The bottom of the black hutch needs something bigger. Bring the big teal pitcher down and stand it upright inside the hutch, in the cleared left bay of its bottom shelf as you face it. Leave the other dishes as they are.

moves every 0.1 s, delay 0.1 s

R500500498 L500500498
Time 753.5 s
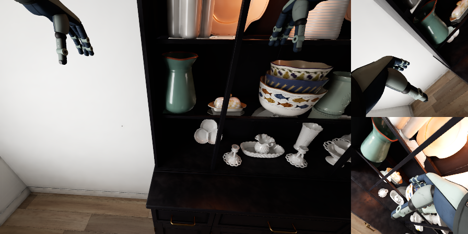C532 R563508348500600500504500600081t513490603i518589604m503589605r489590602e561515270 L443514343500600500496500400080t513510603i518411604m503411605r489410602e442508259

Re500498498
R500501498e499490491 Le502495499
Re499483485 Le505490497
Re499479483 Le507485495
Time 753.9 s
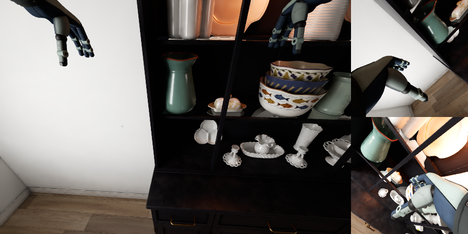C532 R563509348500600499504501600081t513490603i518589604m503589605r489590602e560514267 L443515343500600500496500400080t513510603i518411604m503411605r489410602e442509258

Re499476483 L501500498e510481494
Re499474484 Le512479494
Re499474486 Le513479495
Re499476488 Le513480498
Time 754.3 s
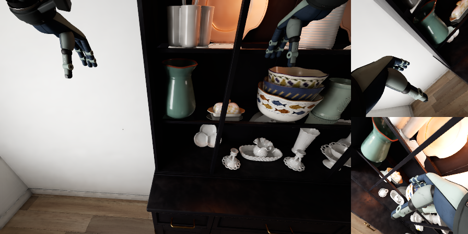C532 R563516348500600500504500600081t513490603i518589604m503589605r489590602e560511260 L443522343500600500496500400080t513510603i518411604m503411605r489410602e446508255

Re499478491 Le513482500
Re500481493 Le512484500
R500499498e500485495 L500499498e510487501
hold
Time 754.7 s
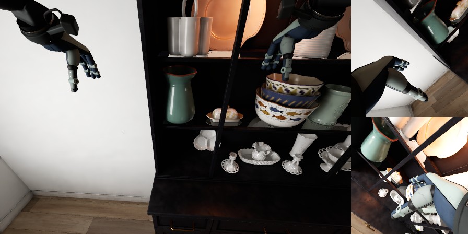C532 R563524348500600500504500600081t513490603i518589604m503589605r489590602e560509255 L443530343500600500496500400080t513510603i518411604m503411605r489410602e452507254

Re500495500 Le503496502
R500499499
hold
hold
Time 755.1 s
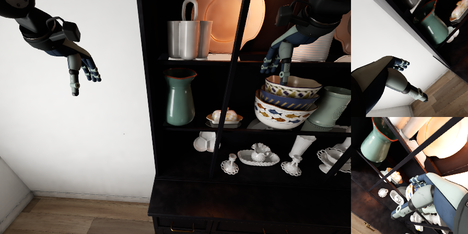C532 R563526348500600500504500600081t513490603i518589604m503589605r489590602e560508254 L443532343500600500496500400080t513510603i518411604m503411605r489410602e454506254

hold
R494508501502502506500 L513507505501498493500
R488518504504503513500 L527516511501497485500
R486522505505504516500 L534521514502496482500
R486521506505504516500 L534522514503496483500
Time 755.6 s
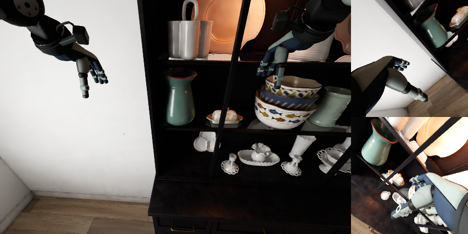C532 R560529349491600502506498600081t513490603i518589604m503589605r489590602e563507252 L449535346511599501498501400080t513510603i518411604m503411605r489410602e454507254

R485521506505504516500e523503497 L534522513503496483500
R484521505505503516500 L533522512504496482500
R484520505505503516500 L532521512505495482500
R483518506505504516500 L531520511505495483500
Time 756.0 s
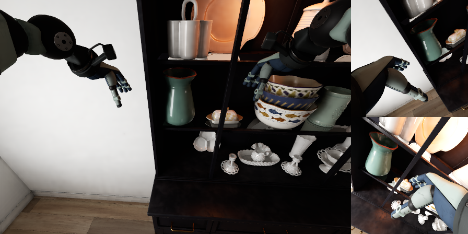C532 R553539352468594509512494599081t513490603i518589604m503589605r489590602e572508249 L464544352535593507505505400080t513510603i518411604m503411605r489410602e457507255

R484518506505504516500 L529520510505496483500
R484517507505504516500 L528520510506495483500
R485516507505504516500 L526519509507494484500
R485515507505503515500 L525519507508494485500
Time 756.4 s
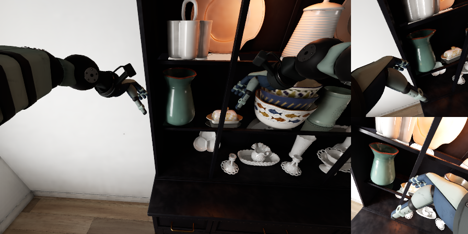C532 R546546355448583518520492598081t513490603i518589604m503589605r489590602e580511250 L477553358556581517514511402080t513510603i518411604m503410605r489410602e460508257

R486514506505503516500 L523517505509494485500
R486513506505504516500 L522514504509493485500
R486512506505504516500 L519512503508492485500
R486510506505504515500 L516511501508492485500e503503506
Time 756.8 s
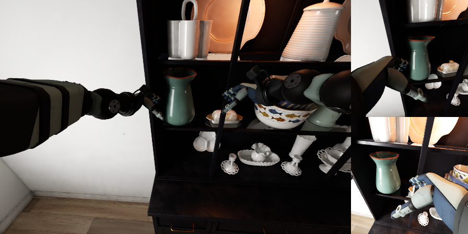C532 R539552359431568526527491596081t513490603i518589604m503589605r489590602e586515254 L488559362570564532527519405080t513510603i518411604m503410605r489410602e465510258

R488510506505504515500 L513509500507491485500e496501506
R487509505505503516500 L511506500507491485500e496501507
R488508505505503516500 L509504499506491485500e497502508
R489508504505504516500 L509503498505491484500e497503509
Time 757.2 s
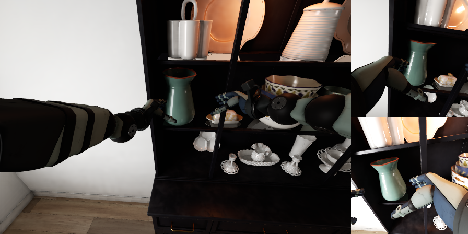C532 R533556362419548534534492594081t513490603i518589604m503589605r489590602e591519259 L495563363576544548543521412080t513510603i518411604m503410605r489410602e465510260

R490508504505504515500 L508502498504491484500e497503510
R491507503505504515500 L507500498503492484500e496504512
R491507503505504516500 L506499499502492484500e495505514
R491508503505503516500 L506499499502492484500e495507516
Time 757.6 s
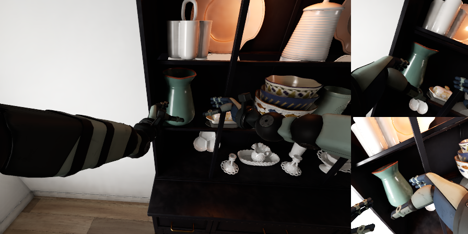C532 R529559364413526541541494591081t513490603i518589604m503589605r489590602e594524265 L498563364577522559557515420080t513510603i518411604m503410605r489410602e463511263

R491508503505503516500 L506498499502492483500
R493508502504503515500 L505497499501493484500
R495504500503502510500 L503497499501496490500
L500498498500498496500
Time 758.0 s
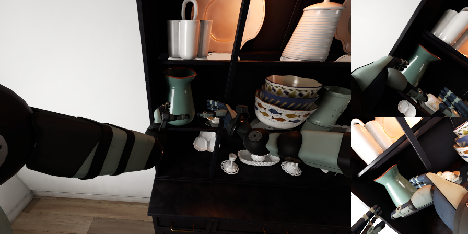C532 R526562366412503547547499589081t513490603i518589604m503589605r489590602e595531272 L501562364573503568568502427080t513510603i518411604m503410605r489410602e463514269

hold
hold
hold
hold
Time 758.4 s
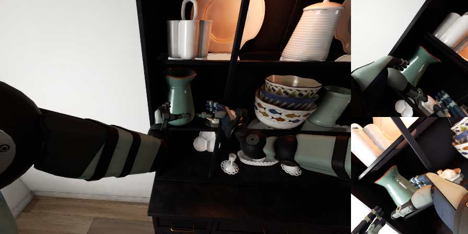C532 R526562366412500547547500588081t513490603i518589604m503589605r489590602e595533274 L501562364572500569569499428080t513510603i518411604m503410605r489410602e464514269

hold
hold
R498499498 L498499498
hold
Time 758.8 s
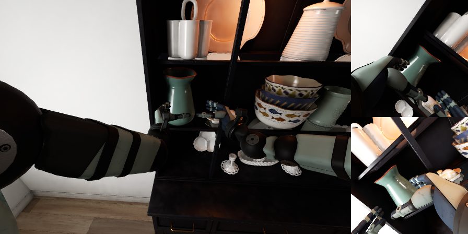C532 R526562366412500547547500588081t513490603i518589604m503589605r489590602e595533274 L501562364572500569569499428080t513510603i518411604m503410605r489410602e464514269

hold
hold
Rt504502501i500502499
Rt528520501i501511495m500507499r500503499
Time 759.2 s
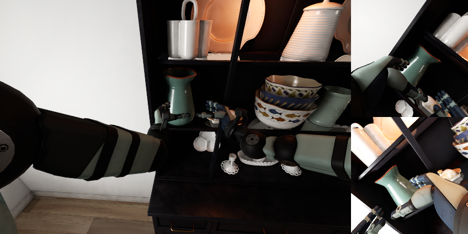C532 R525562366412500547547500588081t513490603i518589604m503589605r489590602e595532274 L501562364572500569569500428080t513510603i518411604m503410605r489410602e464514269

Rt548546491i503519490m500518495r499510496
Rt545568474i504528480m500527490r497520490
Rt514575461m500526487r497523486
Rt488558467i502512489m500521486r497516489
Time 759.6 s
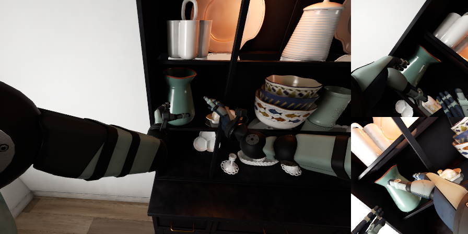C532 R525562366412500547547500588057t566542589i521611592m503612599r488605596e595533274 L501562364572500569569500428080t513510603i518411604m503410605r489410602e464514269

Ri501505494r498512489
Rt490511493i501504496m501506494r499507493
Rt493504499
Rm500501498r500502498 Lt504498501i500498499
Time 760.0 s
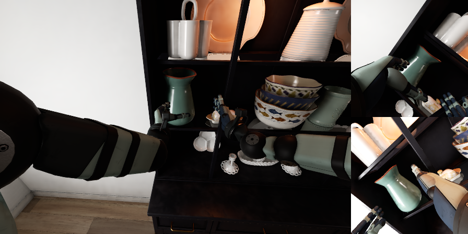C532 R525562366412500547547500588025t550585563i522618585m504628587r485620583e595533274 L501562364572500569569500428080t513510603i518411604m503410605r489410602e464514269

Ri500502497m500501499r500501499 Lt528480501i501489495m500493499r500498499
Rt498501499i500502497 Lt548454491i503481490m500482495r499490496
Lt545432474i504472480m500473490r497480490
Lt514425461m500474487r497477487
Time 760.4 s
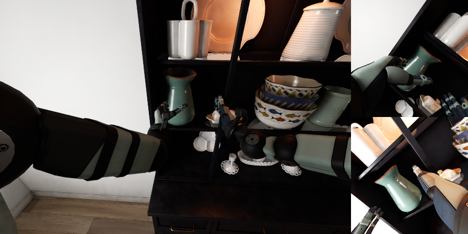C532 R525562366412500547547500588024t546587563i522619584m504629585r485621582e595533274 L501562364572500569569500428072t551483601i519398598m503398603r489404600e464514269

Lt488442467i502488489m500479486r497480485
Li501495494r498488489
Lt490489493i501496496m500494494r499493493
Lt493496499
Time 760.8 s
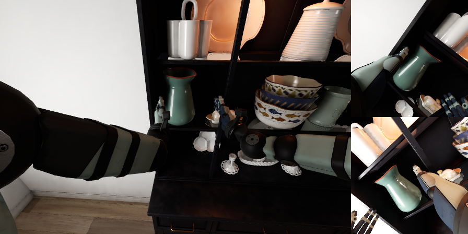C532 R525562366412500547547500588024t546587562i522619584m504629585r485621582e595533274 L501562364572500569569500428025t552416564i522384586m503373588r485380584e464514269

R496499505 L499500505
R491499516 L499500517i500498497
R482500526 L500500529t498499499i500498497
R472500532 L502501536
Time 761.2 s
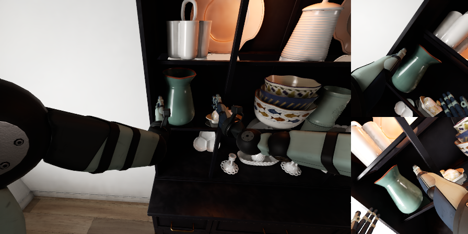C532 R523562371412499547547499588024t546587562i522619584m504629585r485621582e593533277 L501562369572500569569500428024t547413563i522381583m503372586r485378582e463515272

R467499535 L502501538
R467499536 L502499539
R474499537 L500497540
R485498541500501500500 L497498542e505525526
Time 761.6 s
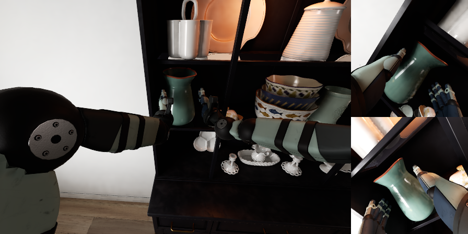C532 R510562386412500547547500588024t546587562i522619583m504629585r485621582e580536286 L503562386572500569569499428024t546413562i522381584m503372586r485378582e464521280

R492498544 L495499544
R495499544 L496499544
R495500538 L497500538
R494499528 L498500528
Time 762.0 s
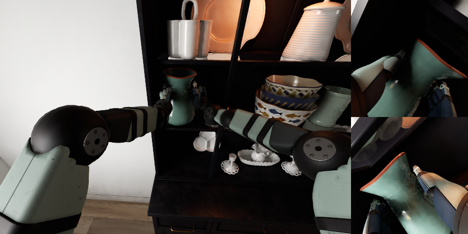C532 R506562405412500547547500588024t546587562i522619583m504629585r485621582e566546296 L501562405572500569569500428024t546413562i522381584m503372586r485378582e465532290

R493498514 L501499516
R492498502 L506497505
R492498496500500501500t499500500 L509497498501500499500
R490497494500498503500i500502498 L511497496501502497500t499500501
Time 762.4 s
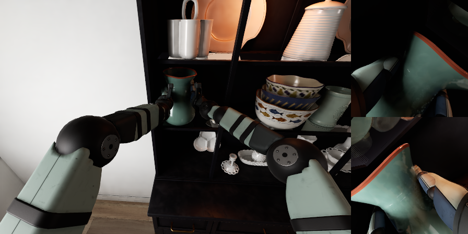C532 R503562411412500548548500588024t546588561i522619583m504629585r485622582e559554300 L501562412572500569569499428023t545412562i522381583m503372586r485378582e466540295

R487497494500497504500t500499502i500502497 L513497497501503496500
R485497493500496504500r500499501 L516497497501504495500
R483495493500496503500i500502497r500499502 L517494497t502502502
R483491494t502498503i500502498r500499502 L517490497500503497500t503502502
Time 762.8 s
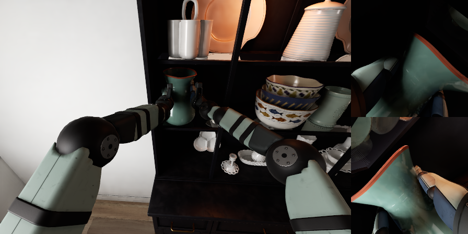C532 R503561411412495546546503589023t544589561i522620583m504629585r485624579e559555300 L502561412573496568568497427022t544411561i522381583m503372586r485376579e465541296

R483485493r500497505 L517485496r500504504
R482479492t503498503r500496505 L516479495t504502502r500504505
R481479490501497501500t505497502i501501498r501494507 L515478493t504503502
R481485489r501494508 Lr501505506
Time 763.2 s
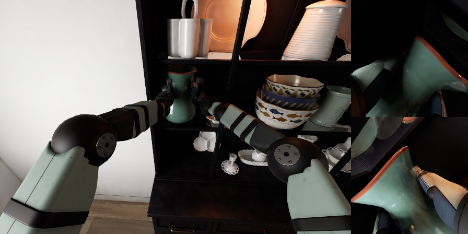C532 R503556410412495546546504589024t544588562i522621581m504629585r484625578e558553298 L502556411574495568567496426023t545412562i522381583m503372586r484376579e464539294

Ri500499500r501495506 Lt501502502r501504505
Rt504497502i500499501r501495506 L516496496t503502502
Rt505497502r502495507 Li500498498r502504505
Rr502494507 Lt505503501i500498497
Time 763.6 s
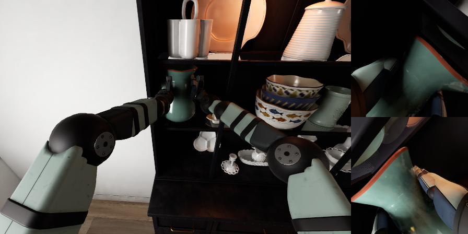C532 R504555411412495546546504589025t546587563i523621581m504629585r484623580e558553299 L502555411573495568568496426024t545412563i522381583m503372586r484377579e464538294

Lt505503501
Rr501496505 Li500498497r502504506
Rr501496504 Lt504502501i500498498r501505506
Rt504498501 Lt506503501r501506507
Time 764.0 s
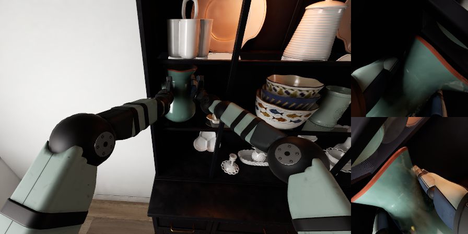C532 R504555411412495546546504589025t546587563i523621581m504629585r485623580e558553298 L502555411573496568568496426024t545413563i522380583m503372586r485376579e464538294

Rr501496504
R481496491r501495505 L516495495t504502501i501499498r501506506
R482496485t505497501 L517495488
R484495474 L518494477i500501500
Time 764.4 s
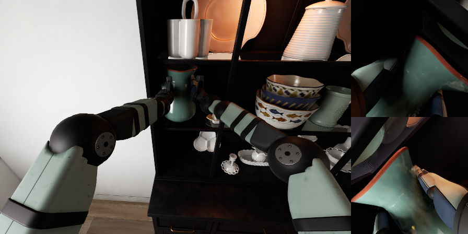C532 R503555410412495546546504589025t546588562i523621581m504629585r485621582e558553298 L502555411573495568568496426025t546412563i522379580m503372586r485379582e464538294

R485493461 L520493464t505503501i500501501r501504505e509483485
R487493450 L521493453
R488493445t505497502 L522493448t506503501
R488494446 L521494450
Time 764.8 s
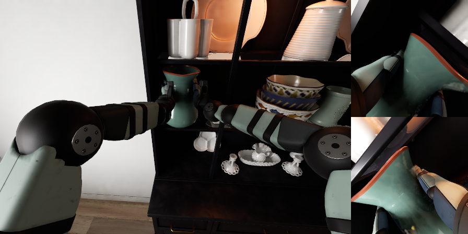C532 R505555396412495547547504588024t546588562i523621581m504629585r486621582e568542293 L504555397573496568568496426024t545412562i523379581m503372586r486378581e465529286

R485495450 L518496454
R482496453t505496502 L514497457e505485480
R481497451r500496505 L512497454r500505506
R482499446501497501500t506496502 L511498449501504499500
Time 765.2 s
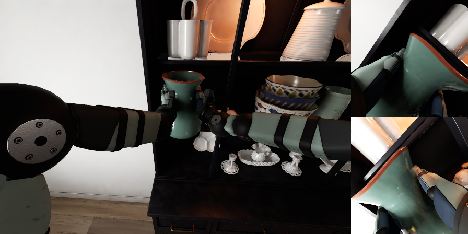C532 R506555378412495547547504588024t545588562i523621581m504629585r486621582e578533284 L505556380573496568568496427024t547412562i523379581m503372586r486378582e464519277

R483505444501498501500 L512505447
R483514446501499501500t509495502 L512514448501504498500t505503502e501497494
R484525454500499501500 L513526456501505498500e503506509
R485534465500499501500 L513534468501505498500
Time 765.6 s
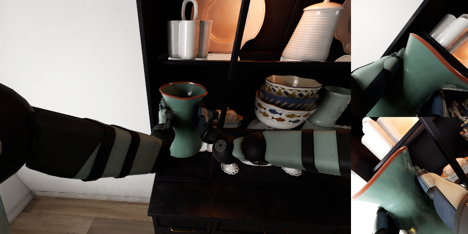C532 R506561359413495548548503587025t545587562i523621581m504629585r486621582e584529279 L505561360575496566566496425024t547412562i523379581m503372586r485377581e462514270

R486542478500499501500t509495502r499496505 L515541481501505498500
R487547487500500501500t509495502 L517546491501505498500e521536540
R488547492501500501500 L518546495501505498500t505504503e514545546
R487545494501499501500t509495502 L517544495501505497500r501506507e509551545
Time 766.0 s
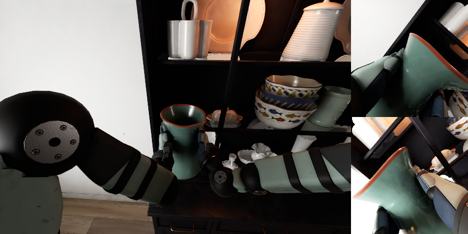C532 R507580352415495552552504586025t546587562i523621581m504629585r486623581e581534284 L506580353577497563563496423024t546412562i523379581m503372586r485377581e467522280

R486537494501499501500 L515537494502505497500e501550540
R485528493 L514528493502504498500r501506507e493544532
R485516494501498501500t508495502r499494506 L513515492t506504503r501506507
R485506494t507495502 L514504492
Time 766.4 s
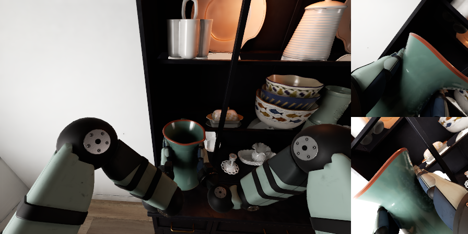C532 R508596351416496554553503584025t547587562i523621581m504629585r485623581e563541293 L507596353579496561561496420024t546412562i523379581m503372586r485377581e464542297

hold
Rt508495502
hold
R485500494t505497503r499495505 L514498493t506505504
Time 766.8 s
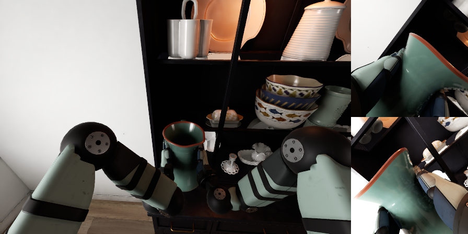C532 R508596352416495554554503584025t545587562i523621581m504629585r485621582e559543295 L507597353579496561560496420024t546412562i523379581m503372586r485377581e462546300

R485505495t508495503e499509502 L513503493r501507507e510503496
R485513495t503497503e501517501 L513511493e510511495
R486521494t504496503r500495505e500525502 L514518492e510520497
R486525494r500496505e496529503 L514523492501502499500r501506505e509527500
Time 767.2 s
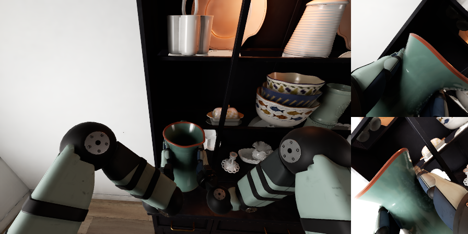C532 R508597352416495554554503584024t544588562i523621581m504629585r484620583e559542295 L507597353580496560560496420024t546412562i523379581m503372586r485380583e462545300

R486526494t505496503e495529504 L514524493t506506504r501506505e508528501
R486523494t507496503e499526503 L514521493r501506505e509524499
R486520494t502498503r501497504e502524501 L514518493t507506504e511521497
R486516494t505496503e507520499 L514513492t509506504e514514493
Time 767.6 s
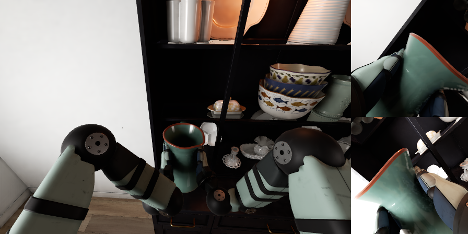C532 R508598352416495554554503584025t543588562i523621581m504629585r484621582e557544296 L507599353580496560560495420024t544412562i523379581m503372586r487383585e461547301

R486509494t502497503e510514498 L514506493t511507504r499502503e516506491
R487501493t502498503
Rt504497503r501495506 Lt509507504r499502503
Rt499499503 L514496493
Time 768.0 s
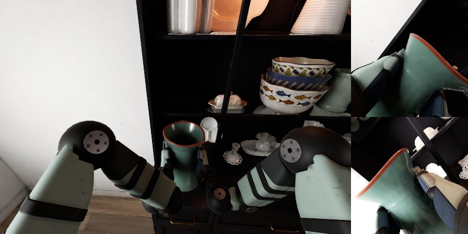C532 R508596352416495554554503584024t543588562i523621581m504629585r484623581e559544295 L507597353580496560560495420024t545412563i523379581m503372586r486381584e461545299

Rt501498503r502494507 Lt510507503
Rt501498503r502494507 Lt512507503
Rt500498503 Lt513508503r499503504
Lt514508503e502500500
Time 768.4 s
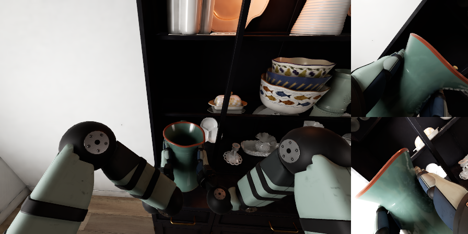C532 R508597352416495554554503584024t542588562i523621581m504629585r484623581e559544295 L507597353580496560560495420024t544413562i523379581m503372586r486380583e462545299

Rr502494507 Lt510506503r498503504e491501502
Rt501498503 Lt514508503r498503503e487501502
Rt501498503r503494507 Lt509506503e490498501
Rt502498503 Lt511507503e493496499
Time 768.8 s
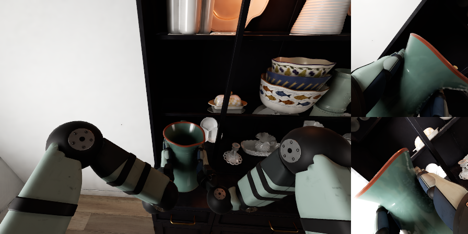C532 R508596352416495554554503584024t541588562i523621581m504629585r484623581e559544295 L507597353580496560560495420025t545413562i523379581m503372586r486378582e455546301

Rt501498503r503493507 Lr498503504e496495498
Lr498504505e498494497
Rt500499503r502494506 Lt506504504r498504505e500494497
Lt510506504e501494497
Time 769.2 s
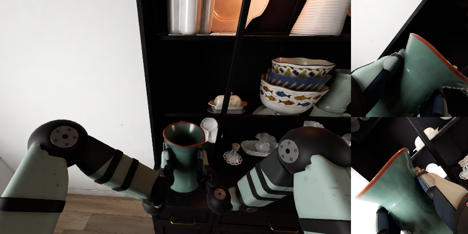C532 R508597352416495554554503584024t541588562i523621581m504629585r486620583e558544295 L507597352580495560560495420024t544413562i523379581m503372586r485377581e448545300

Lt504504504e502495497
Rt500498502r501496505 Lt505505504
Lt504504504r500505506e503497498
Rt501498502 Lt506504504
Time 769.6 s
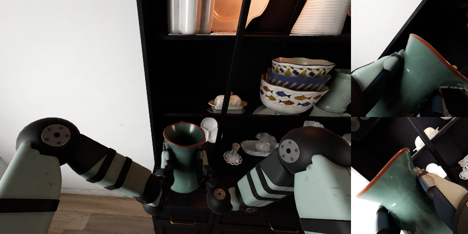C532 R508597352416495554554503584023t540589563i523621581m504629585r486622581e559544295 L507597352580495560560496420024t542412563i523379581m503372586r484377580e445544299

Rt504498502 Lt507505504r501505506
Rt504498502r501494506 Lt504504503e503501500
Lt503503503
Lr501506507
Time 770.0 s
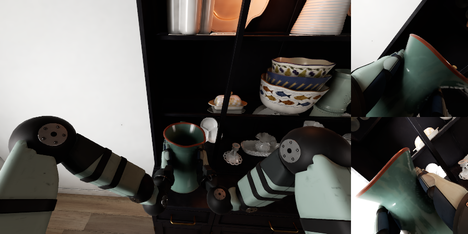C532 R508597352416495554554503584023t540589563i523621581m504629585r486621582e559544295 L507597352580495560560496420024t542412563i523379581m503372586r484377580e443542298

R487505496500498501500 L514503498
R488516498t504497502 L515514501500503499500t503503503r501507507
R489526507500499502500 L516524510t502503503r501507507e538513507
R489530519 L517528521501503499500t501502503r501507507e536523510
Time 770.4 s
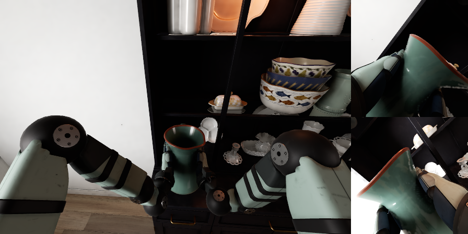C532 R508602353416496554554503584023t539589562i523621581m504629585r486621582e557547297 L508602354580496559559496420023t542412563i523379581m503372586r485379582e448542299

R489525531501499501500t505498502r500496505 L518524532501504498500t503503503
R490515539t505497502 L519515540t502502503r502505506
R490504545500499501500t504498502 L519505546t501502502
R488498549r501494507 L519499550r502505506
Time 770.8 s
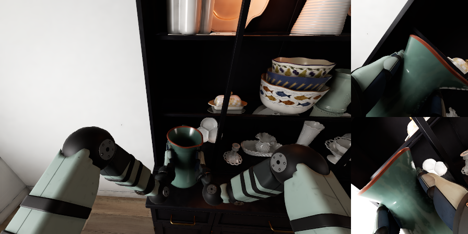C532 R509612368417495555555503583023t539589562i523621581m504629585r485622581e563559300 L509612369582495558557497418023t541412563i523379581m503372586r485379582e459550302

R486495552 L518496552t501501502
R484494553r501493508 L518495552
R484494551 L518495550
R483494548 L518494548
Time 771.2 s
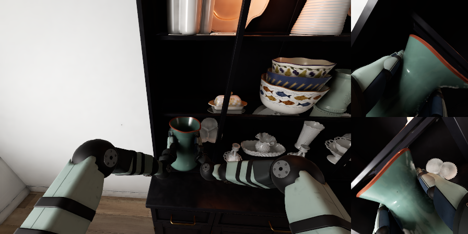C532 R510613391417495556556503583023t538589562i523621581m504629585r485622581e567568302 L510613393582495558558497418023t540411563i523379581m503372586r485378582e457562306

R483497541 L518497540t502502501
R482502530 L517502529
R482505516 L517504515
R481503503 L516503502t502501501
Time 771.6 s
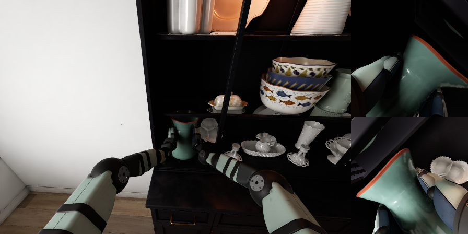C532 R510615408417496556556503583023t539589562i523621581m504629585r485622582e558583303 L509615410581495558558497418023t539411563i523379581m503372586r485379582e460579306

R482504496 L517504494499502498500t503501501
R482507495r499494506 L517506494
R482507496 L517506496r500505506
Rr497495505 Lt501501501
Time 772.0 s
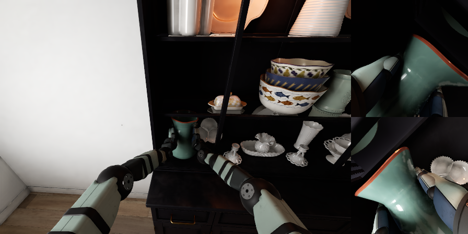C532 R510616412418496557557501582024t540589563i523621581m504629585r487620584e554591304 L509616413581496558558498419023t541411562i523379581m503372586r487379582e462585308

Lr498505506
L517505496r497507508
Rr496497504 Lr497508508
Lt502501501r497509509
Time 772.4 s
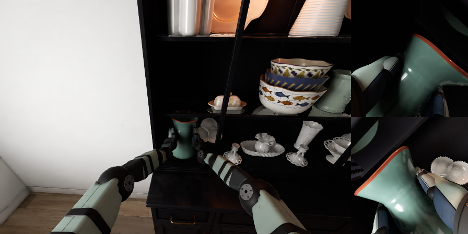C532 R510616412418496557557501582023t540589562i523621581m504629585r487620584e554591304 L509617413581496559559499419023t541412563i523379581m503372586r487377581e463586308

R483506495r495497504 L517504494t501500501r496508507
R483506492t501499501 L517504492t502501501r496504504
R483505490r495495505 L515504490499503496500t500501501r496503503
R484505490499497503500 L513504489499502497500t500501501r496503503
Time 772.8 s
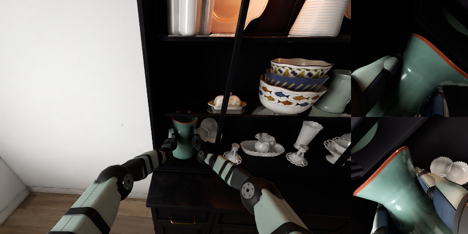C532 R510617411418497557557501582024t541589563i523621581m504629585r486622581e555590304 L510617412581497558558499419023t541411562i523379581m503372586r487381584e462585308

R486505491499498502500r496495505 L511504491498502498500r495503502
R489505493499498502500r496496504 L509503493498501499500t502501501r495502502
R495504495499499501500 L503503496499500500500t502501501
R503505497498500499500t501500500 L494503498499499501500t503501501r496501501
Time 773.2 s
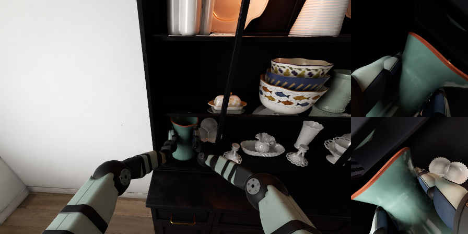C532 R511617408418498558558499582024t541588563i523621581m504629585r486620584e557586304 L509618409581499559559500419023t539411562i523379581m503372586r485380584e461581308

R510504498499500499500 L488502499499499501500t502501501r497502502
R514501499t504500500r498500499 L485499499t503501500r499500500
R512498496r501503496 L488498496t505501500r502497497
R506497492t504499499r503505495 L493497493t505501499r503497497
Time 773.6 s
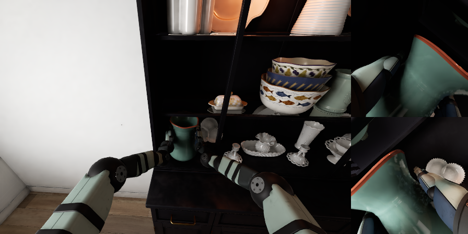C532 R515619408418500558558499582024t543588563i523621581m504629585r482615589e560585303 L505619408580501560560500420024t542412563i523379581m503372586r482381585e458579307

R501498487 L499498487t503500499
R500500480 L500500480
R500499472t501500500r501503497 L500499472t501500500e498481499
R499499463r500502497 L499499464
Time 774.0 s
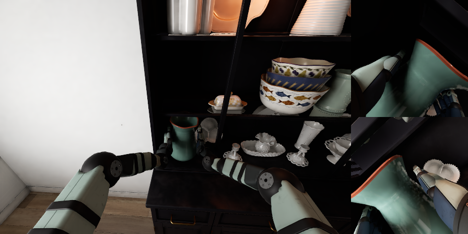C532 R515619402418500558558500582025t546587562i523621581m504629585r485620584e563581303 L504619403580500560560500420024t546413562i523379581m503372586r485379582e456574308

R499499455r500502497 L499498456
R499498449 L499499450
R499498447r500500499 L499499447
R500499447 L500500446
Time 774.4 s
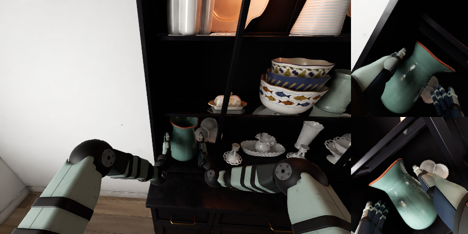C532 R516619383419500558558500581025t547587562i523621581m504629585r485622581e569570303 L504619384580500560560500420024t547413562i523379581m503372586r485379582e455563307

R499500449 L500500449
R499500453 L500499453
R499500462 L500499462
R498503471499499500500r500500501e489510502 L500500473
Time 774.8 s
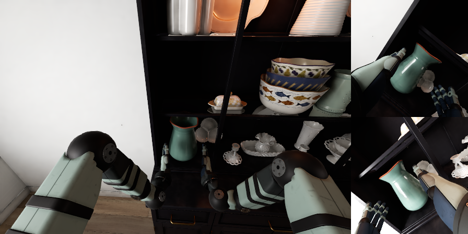C532 R516619363419500558558500581025t547587562i523621581m504629585r485621581e566564302 L504619364580501560560500420024t547413562i523379581m503372586r485379582e458555304

R498503478e532527498 L500500481
R501499487501500501500e545530496 L500500488
R504495495
hold
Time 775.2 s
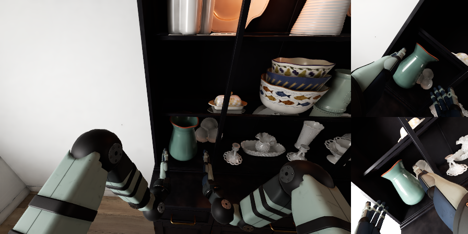C532 R516619356419500558558501581025t547587562i523621581m504629585r485621582e572572302 L504618357580500560560500420024t547413562i523379581m503372586r485379582e462552303

Rr500500499
hold
hold
L501499498
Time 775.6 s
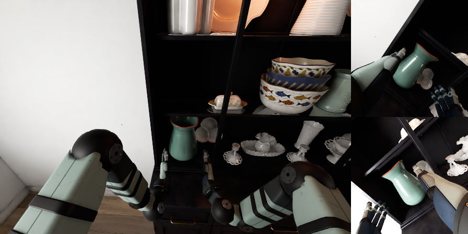C532 R516618356418500558558500582025t547587562i523621581m504629585r485621582e574572302 L505618357580500560560500420024t547413562i523379581m503372586r485379582e463552303

L502499498
R500500498r500500501
hold
hold
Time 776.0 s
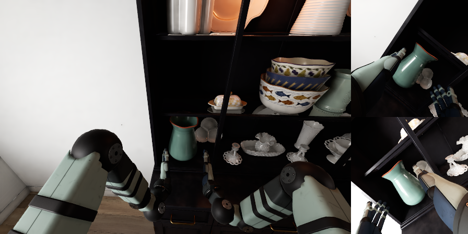C532 R516619356418500558558500582025t547587562i523621581m504629585r485622582e573573302 L505618357580500560560500420024t547413562i523379581m503372586r485379582e462552303

hold
hold
Rr500500499
hold
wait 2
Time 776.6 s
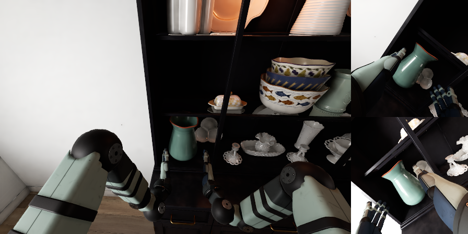C532 R516619356418500558558500582025t547587562i523621581m504629585r485621582e574573302 L505618357580500560560500420024t547413562i523379581m503372586r485379582e462552303

hold
Rr500500501
hold
hold
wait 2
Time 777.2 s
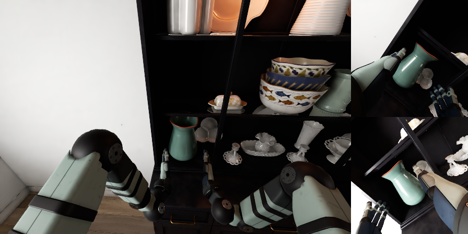C532 R516619356418500558558500582025t547587562i523621581m504629585r485621582e574573302 L505618357580500560560500420024t547413562i523379581m503372586r485379582e462552303

Rr500500499
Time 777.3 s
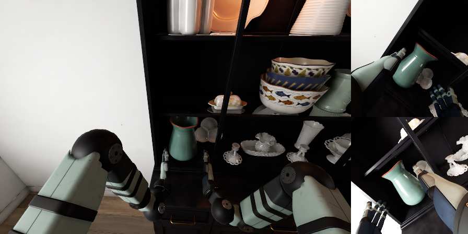C532 R516619356418500558558500582025t547587562i523621581m504629585r485621582e574573302 L505618357580500560560500420024t547413562i523379581m503372586r485379582e462552303

hold
hold
hold
hold
hold
Rr500500501
hold
hold
hold
hold
Rr500500499
hold
hold
hold
hold
hold
Rr500500501
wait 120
done
